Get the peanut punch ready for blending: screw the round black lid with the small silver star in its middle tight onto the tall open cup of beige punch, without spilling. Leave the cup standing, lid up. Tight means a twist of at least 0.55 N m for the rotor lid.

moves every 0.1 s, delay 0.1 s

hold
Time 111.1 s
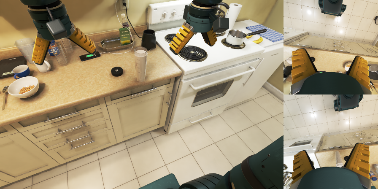C548 R537560351500600500407500463087e563515271 L450555332500600500407500463087e431516250

hold
Le507498498
Le512497497
Le514496497
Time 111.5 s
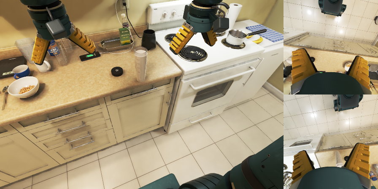C548 R537560351500600500407500463087e563515271 L450555332500600500407500463087e434515249

Le513497498
Le512497498
Le513498498
Le513497498
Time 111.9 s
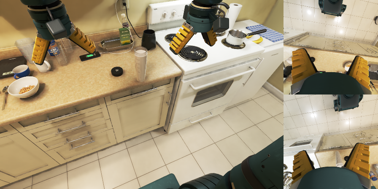C548 R537560351500600500407500463087e563515271 L450555332500600500407500463087e439514248

Le514498498
Le515498499
Le516499499
Le516498499
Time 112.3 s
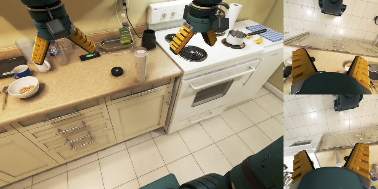C548 R537560351500600500407500463087e563515271 L450555332500600500407500463087e445513248

R497501502501498500500 L500502500501500500500e513498497
R487504508502491500500 L497508501505501501500e504497492
R474508514504483499500 L494515503510503501500e495497485
R463512521507476499500 L491521505514504502500e487497480
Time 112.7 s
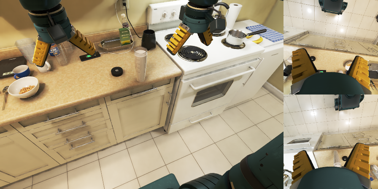C548 R532562354500600503412501452087e562515274 L449559333499600507406502465087e447512245

R456514525508471499500 L492526505517504502500e483497477
R454514527508470499500 L492528505519505502500
R454514527509469498500 L492528506520505502500
R453515528509469496500 L491529507520505503500
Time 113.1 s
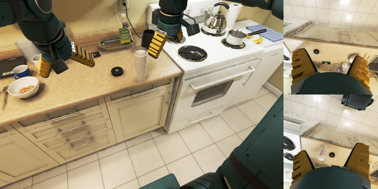C548 R514568364499599514439510421087e556516284 L445570335498595532404507472087e440511236

R454517528510469495500 L492529508520505503500
R455519529510469495500 L493529509520505503500
R458521530509470495500 L494529509520505502500
R459523530509470493500 L494529509520505502500
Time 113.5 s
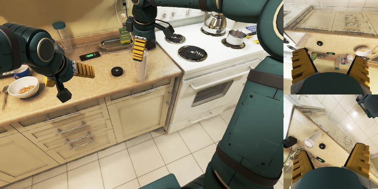C548 R495576376498597525480524405087e546519297 L442582339497582557402510481087e436511232

R461525531510470492500 L494529510520505502500
R462527532510470492500 L495529511520506502500
R466529533510470491500 L497528511520506502500
R468531534511471490500 L497528512520505503500
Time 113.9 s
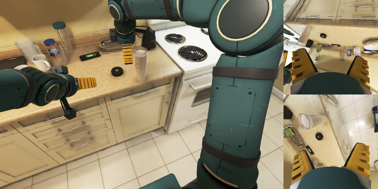C548 R480587389497593536524536410087e537526309 L440594343501563577401511492087e444511239

R471533533511472489500 L497528513520505503500
R473536533511472488500 L497528514520505503500
R475538534510472487500 L497528514520505502500
R478539535510472486500 L499528515520505502500
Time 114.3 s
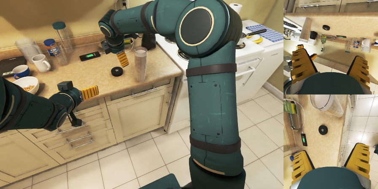C548 R468601403495588547562540432087e527535320 L439605348505540591400508502087e460517259

R481540535511473485500 L500528515521505502500
R485542535512473484500 L501527516521505502500
R487544534512473484500 L501525516520505502500
R490544533511475483500 L502523516518505502500
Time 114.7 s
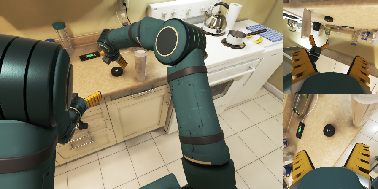C548 R461620418493581559592528472087e518548330 L440617355511510599401503511087e465534284

R493545533511475482500 L503521514515504502500
R496544532511476482500 L502516511508502501500
R498543530510478483500 L502512509
R499535524508484487500 L502508506
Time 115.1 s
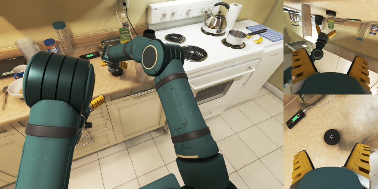C548 R459636429493575566600508503087e511564337 L440623359514500599401500514087e464546296

R500528519506490492500 L501507505e504509506
R500518514 L501504504
R501512509 L501503503
R501507506 L501502502
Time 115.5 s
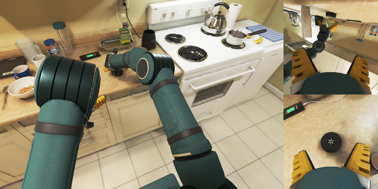C548 R459645435492572569599500512087e508574340 L441626361514500599401500514087e465548297

R500504503 L500502501
R500502502
hold
R500500500
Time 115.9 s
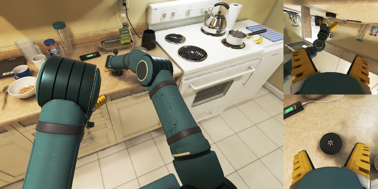C548 R459646436492572569599500512087e508575341 L441626362514500599401500514087e465549298

hold
R499502502
R499507507
R498514513
R497518518
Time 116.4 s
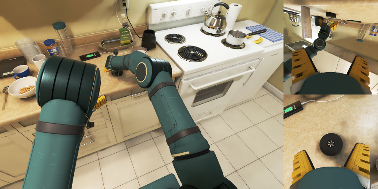C548 R458649439492572569599500512087e507580342 L441626362514500599401500514087e465549298

R496519518
R498516516
R498512512
R500508508
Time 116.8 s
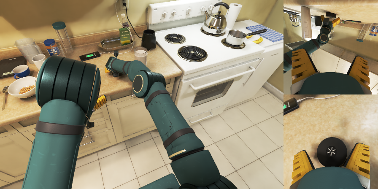C548 R457656445492572569599500511087e504595343 L441626362514501599401500514087e465549298

R499505505500500500460
R500502503500500500460
R499502501500500500460
hold
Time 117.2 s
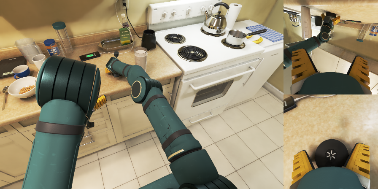C548 R457657447492572569599500511085e503600343 L441626362514500599401500514087e465549298

R499500500500499500460
R500500500500499500490
R500499500500500500490
R500499500500501500490
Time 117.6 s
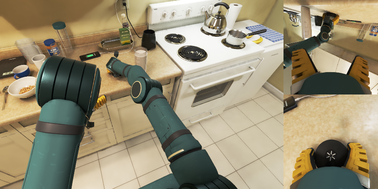C548 R457657447492572569599500512072e503600343 L441626362514500599401500514087e465549298

R500500500
hold
hold
hold
R501501489493500499500
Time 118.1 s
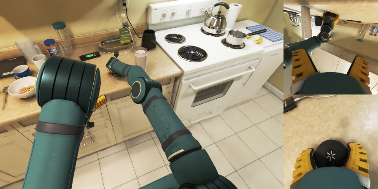C548 R457657447492572569599500511072e502600343 L441626362514500599401500514087e465549298

R503502479486500498500
R504502473482500498500
R503502473482500498500
R503502473482500498500
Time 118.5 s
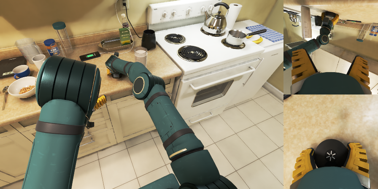C548 R458658439494583555599500511072e506594344 L441626362514500599401500514087e465549298

R504503472481500498500
R504503472481500497500
R503503472481500497500
R503503472481500498500
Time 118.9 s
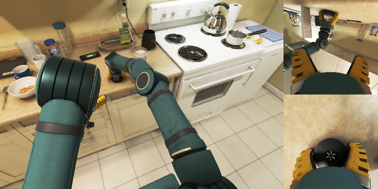C548 R459658427497595532599500512072e507592344 L441626362514500599401500514087e465549298

R504504473481500498500
R504504475481500498500
R503505477482500498500
R502504484488500498500
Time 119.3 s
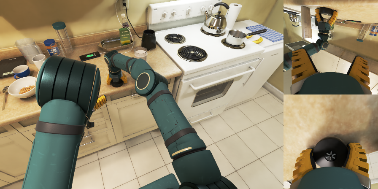C548 R460659417499600507599500512072e505595344 L441626362514500599401500514087e465549298

R501502490 L502500501
R501493495 L511501506501501500500
R501482497 L522503512501502500500
R502467498500503500500 L534505518500503500500
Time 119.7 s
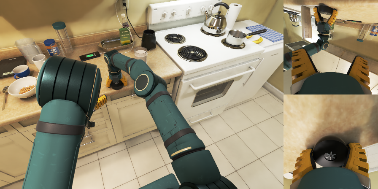C548 R461658413500600500599500512072e507593344 L444626363515500599401500515087e467550298

R502457498500505500500 L543505522500503500500e523506498
R503451498500506500500 L548505525500504500500e526508498
R503451498500506500500 L549506527499504500500e524509499
R503452499500506500500 L545506530499504500500e520510500
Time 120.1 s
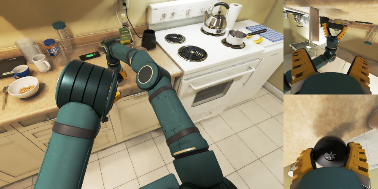C548 R462638412500600501600500504072e509581343 L464629374521500598402500521087e476553297

R503454499499506500500 L544505532500504500500
R503460499499505500500 L542505536500504500500
R503467499500503500500 L539505539500503500500
R502476500500502500500 L534505542500504500500e509521508
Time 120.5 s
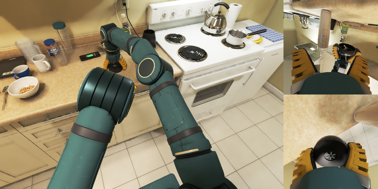C548 R463622412500600500600500497072e508574341 L479631387525500597403500525087e482559299

R502485500 L528504541
R500494500 L518503534499502500500
R500497500 L512502527
L506500518
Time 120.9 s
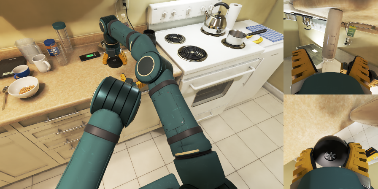C548 R464617412500600500600500496072e507574340 L490632402529500596404501529087e483567302

L503500512500500501500
hold
L499500502
hold
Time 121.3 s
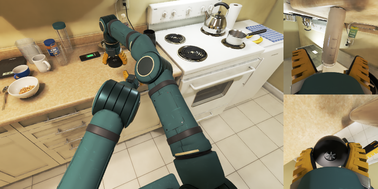C548 R464617412500600500600500496072e508574340 L492633406529500596404500529087e483569303

hold
L500500500
R500498500 L500501500
R500494500e502496501 Le502500501
R500489500e502490501 Le502499503
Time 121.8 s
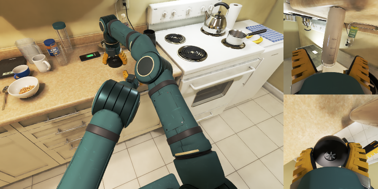C548 R464616412500600500600500496072e508573340 L492633406529500596404500529087e483569304

R500486500e501485501 Le501497504
R500484500e500483500 Le500498505
R500482500e500481500 Le500497505
R500480500e501480500 Le500497505
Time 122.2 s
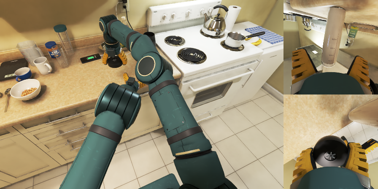C548 R464617412500600500600500496072e508573340 L492639406529500596404500529087e484574305

R500479500e500479500 Le500497505
R500480500e500480500 Le500497504
R500482500e500482500 Le500497504
R500484500e500484500 L500500500e499498503
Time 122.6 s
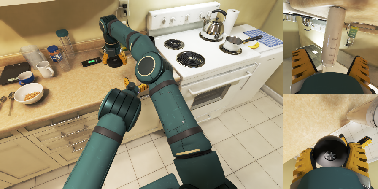C548 R464617412500600500600500496072e508573340 L492648406529500596404500529087e484581307

R500487500e500487500 Le499498502
R500491500e500492499
L500499500
hold
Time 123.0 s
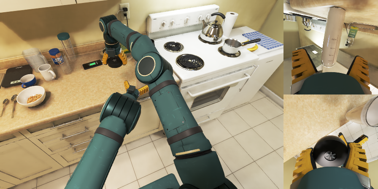C548 R464617412500600500600500496072e508574340 L492652406529500596404500529087e484586308

R500499500
hold
hold
R509500503 L502500509
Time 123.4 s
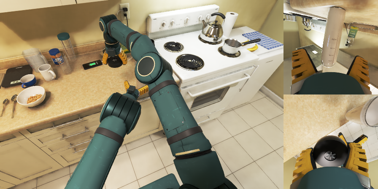C548 R464617412500600500600500496072e508574340 L492652406529500596404500529087e484585308

R519500508 L504500519
R530500513 L506500527
R535500515 L507500530
R536500515 L507500530
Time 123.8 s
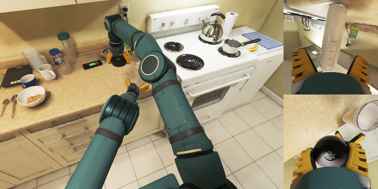C548 R472617416500600500600500496072e514574342 L493652415529500596404500529087e481592310

R535501515 L508500529
R529501512 L507500524
R522501509 L505500518
R515499506 L503499513
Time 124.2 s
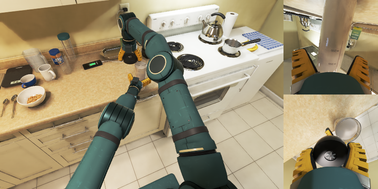C548 R485617421500600500600500496072e518576343 L497652425529500596404500529087e478602311

R510499504 L502499508500500500460
R506500503 L501500504500500500460
R504500502 L501500502500500500460
R502500501
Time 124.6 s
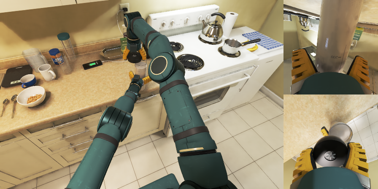C548 R489617423500600500600500496072e518577344 L498652429529500596404500529086e477606312

L500500500500500500460
L499500500500500500490
L499500500500500500490
L499500500500500500490
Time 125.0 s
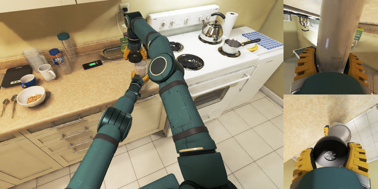C548 R490617423500600500600500496072e518578344 L498652429529500596404500529064e476606312

hold
hold
hold
hold
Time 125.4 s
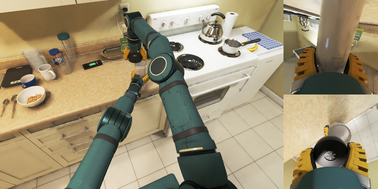C548 R490617423500600500600500496072e518578344 L498652429529500596404500529064e476606312

L496495498
L492491495
L487491492
L485493490
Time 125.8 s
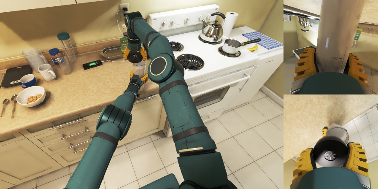C548 R490618423500600500600500496072e518578344 L494651427529501596404500529064e476601311

L487498492
L492502496
L497503499
L499503499
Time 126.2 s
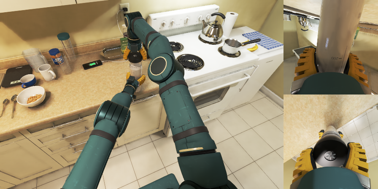C548 R490617423500600500600500496072e518578344 L490652425529500596404500529064e475599312

hold
hold
hold
hold
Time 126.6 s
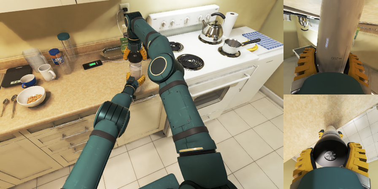C548 R490617423500600500600500496072e518578344 L490652425529500596404500529064e475599312

hold
hold
hold
hold
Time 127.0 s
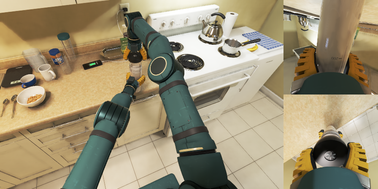C548 R490617423500600500600500496072e518578344 L490652425529500596404500529064e475599312

hold
R500501500500500501500
R501503500500500502500
R502505500500500503500
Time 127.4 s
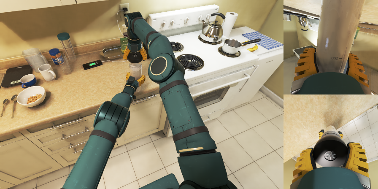C548 R490618423499600500600501496072e519577344 L490652425529500596404500529064e475599312

R502506500500500503500
R502505500500500504500
R501505500501500504500
R502505500501500504500
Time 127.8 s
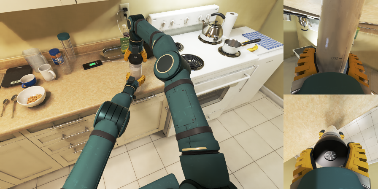C548 R491620423494600500600506496072e525575344 L490652425529500596404500529064e475599312

R502505500500500504500
R502506500500500504500
R501506500500500504500
R501505500500500503500
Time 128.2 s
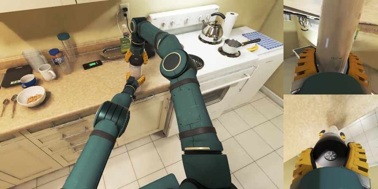C548 R491623423488599501599512496072e529575345 L490652425529500596404500529064e475599312

R501505500500500503500
R500505500
R500504500
R498502500500500501500
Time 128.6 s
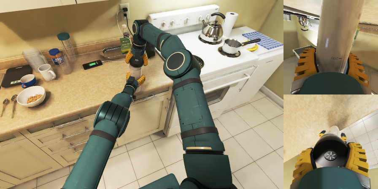C548 R491625423486599501599514496072e531575345 L490652425529500596404500529064e475599312

R496501500
R495500500500500500500
R495500501500500498500
R497501500500500496500
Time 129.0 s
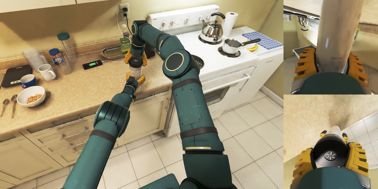C548 R490625423486599501599514496072e529576345 L490652425529500596404500529064e475599312

R498502500500500494500
R498502500500500494500
R499503500500500493500
R499503500500500493500
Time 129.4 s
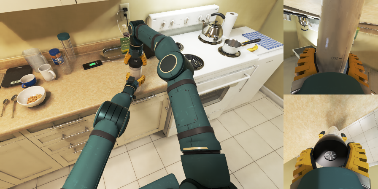C548 R490626423495600501600505496072e525577345 L490652425529500596404500529064e475599312

R500504500499500495500
R500505500499500497500
R501506500
R501506500
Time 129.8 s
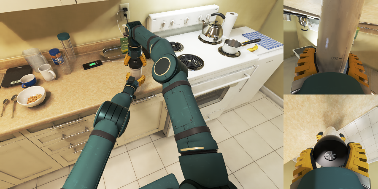C548 R490628423500600500600500496072e522579345 L490652425529500596404500529064e475599312

R500505500
hold
hold
hold
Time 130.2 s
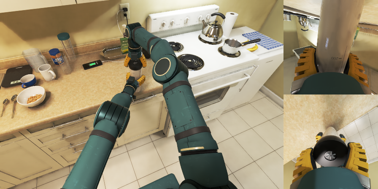C548 R490629423500600500600500496072e522579345 L490652425529500596404500529064e475599312

R500501500500507500500
R500504500500518500500
R500507500500530500500
R500510500500539500500
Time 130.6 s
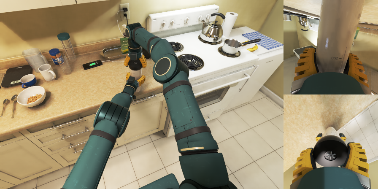C548 R490629423500600500596500474072e522579345 L490652425529500596404500529064e475599312

R500511500500544500500
R500512501499546500500
R500513501499546500500
R500513501499546500500
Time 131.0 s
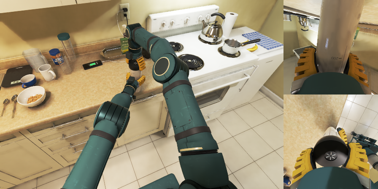C548 R490630424500600501562501422072e522578345 L490652425529500596404500529064e475599313

R500513500499545500500
R500513500499546500500
R500513500499546500500
R500514501499546500500
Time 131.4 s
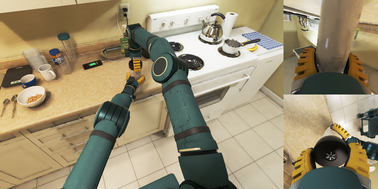C548 R490630423500600501494501400071e521577345 L490652425529500596404500529064e475599313

R500514501499545500500
R500514501499545500500
R500514500499546500500
R500514500499545499500
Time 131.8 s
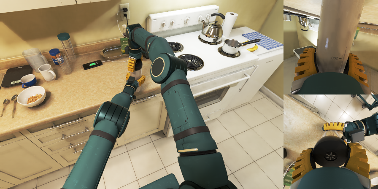C548 R490630424499600501442500418071e520577345 L490652425529500596404500529064e475599313

R500514500499545499500
R500514500499546500500
R500514500499547500500 L500501500
R500514500499546500500
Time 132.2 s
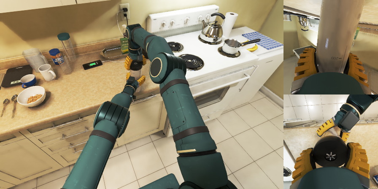C548 R490630423500600501405500469071e519576344 L490652425529500596404500529064e475599313

R500514501499545500500
R500514501499545500500
R500514500499545500500
R500514500499546500500
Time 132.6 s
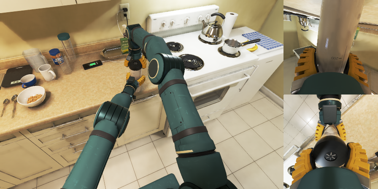C548 R490630424500600501405500532071e517575344 L490652425529500596404500529064e475599313

R500514500499545501500
R499514500499543501500
R500514501499539500500
R500514501499537500500
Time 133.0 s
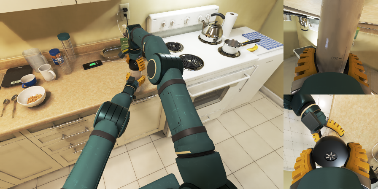C548 R490630424500600501440499580071e516575343 L490652425529500596404500529064e475599313

R500514501499536500500
R500514500499538500500
R500514500499538500500
R499514501499539500500
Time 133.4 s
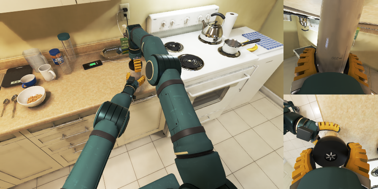C548 R490631424500600501486499599072e515575343 L490652425530500595405500530063e475599313

R499514501499536500500
R499514501499528500500
R500501502500492500500 L500501502500499500500
L501501502500499500460
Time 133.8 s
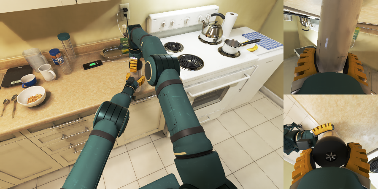C548 R490631424500600501513499599072e514575343 L490652425531500595405500531063e475599313

L501501502500499500460
L500500500500500500460
hold
L500499500500500500500
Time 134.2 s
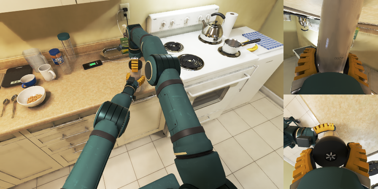C548 R490630424500600501504499600072e514575343 L490652425529500596404500529063e475599312

hold
hold
L500499500
L500499500500500500500
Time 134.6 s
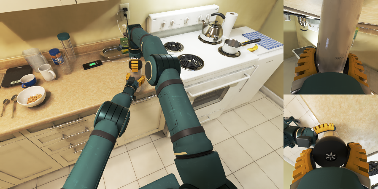C548 R490630423500600501504499600072e514575342 L490652425528500596404500528063e475599312

hold
hold
hold
R500502500499499500514 L500500500500501500520
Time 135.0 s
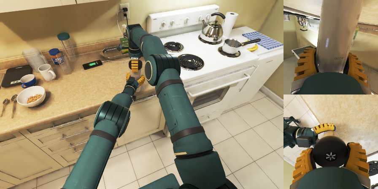C548 R490630423500600501504499600072e514575342 L490652425528500596404500528062e475599312

L500500500500502500500
hold
L500500500500502500500
hold
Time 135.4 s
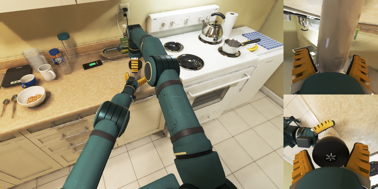C548 R490631423500600500503500600087e514576343 L490652425530500596404500530087e475599312

hold
hold
R500499500
L500500500
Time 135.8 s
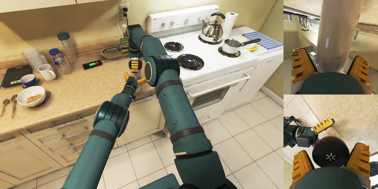C548 R490631423500600500503500600087e514576343 L490652425530500595405500530087e475599312

hold
R500498500 L500499499
R501489499 L498499494
R501479497 L496499486
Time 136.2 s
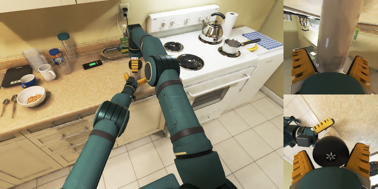C548 R490628423500600500503500600087e514575342 L489652423530500595405500530087e475598312

R502469492 L493498476
R503463485 L492497469
R506461478 L489495464
R508466472 L489494461
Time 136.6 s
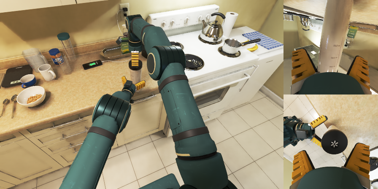C548 R491615418500600500503500600087e517561337 L486651412530500595405500530087e477586310

R508474473 L489493464
R507481477 L490492468e505477493
R505488483 L492493476
R503492488 L495495482
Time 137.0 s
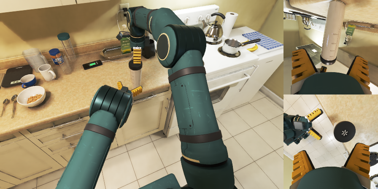C548 R494607408500600500503500600087e522546329 L482648398530500595405500530087e479576308

R501496493 L497497491
hold
hold
L500501500
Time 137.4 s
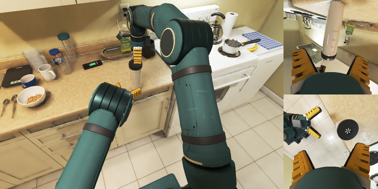C548 R494606406500600500503500600087e523544328 L481647396530500595405500530087e479575307

hold
hold
hold
hold
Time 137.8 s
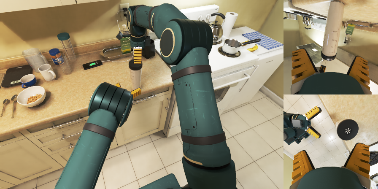C548 R494606406500600500503500600087e523544328 L481647396530500595405500530087e479575307

hold
hold
hold
hold
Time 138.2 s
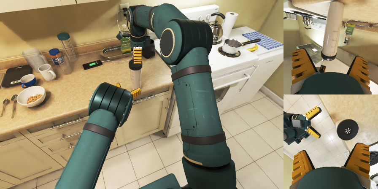C548 R494606406500600500503500600087e523544328 L481647396530500595405500530087e479575307

hold
hold
hold
hold
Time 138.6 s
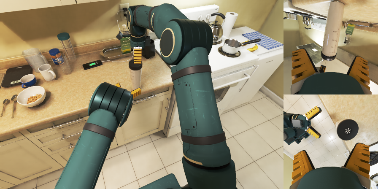C548 R494606406500600500503500600087e523544328 L481647396530500595405500530087e479575307

done
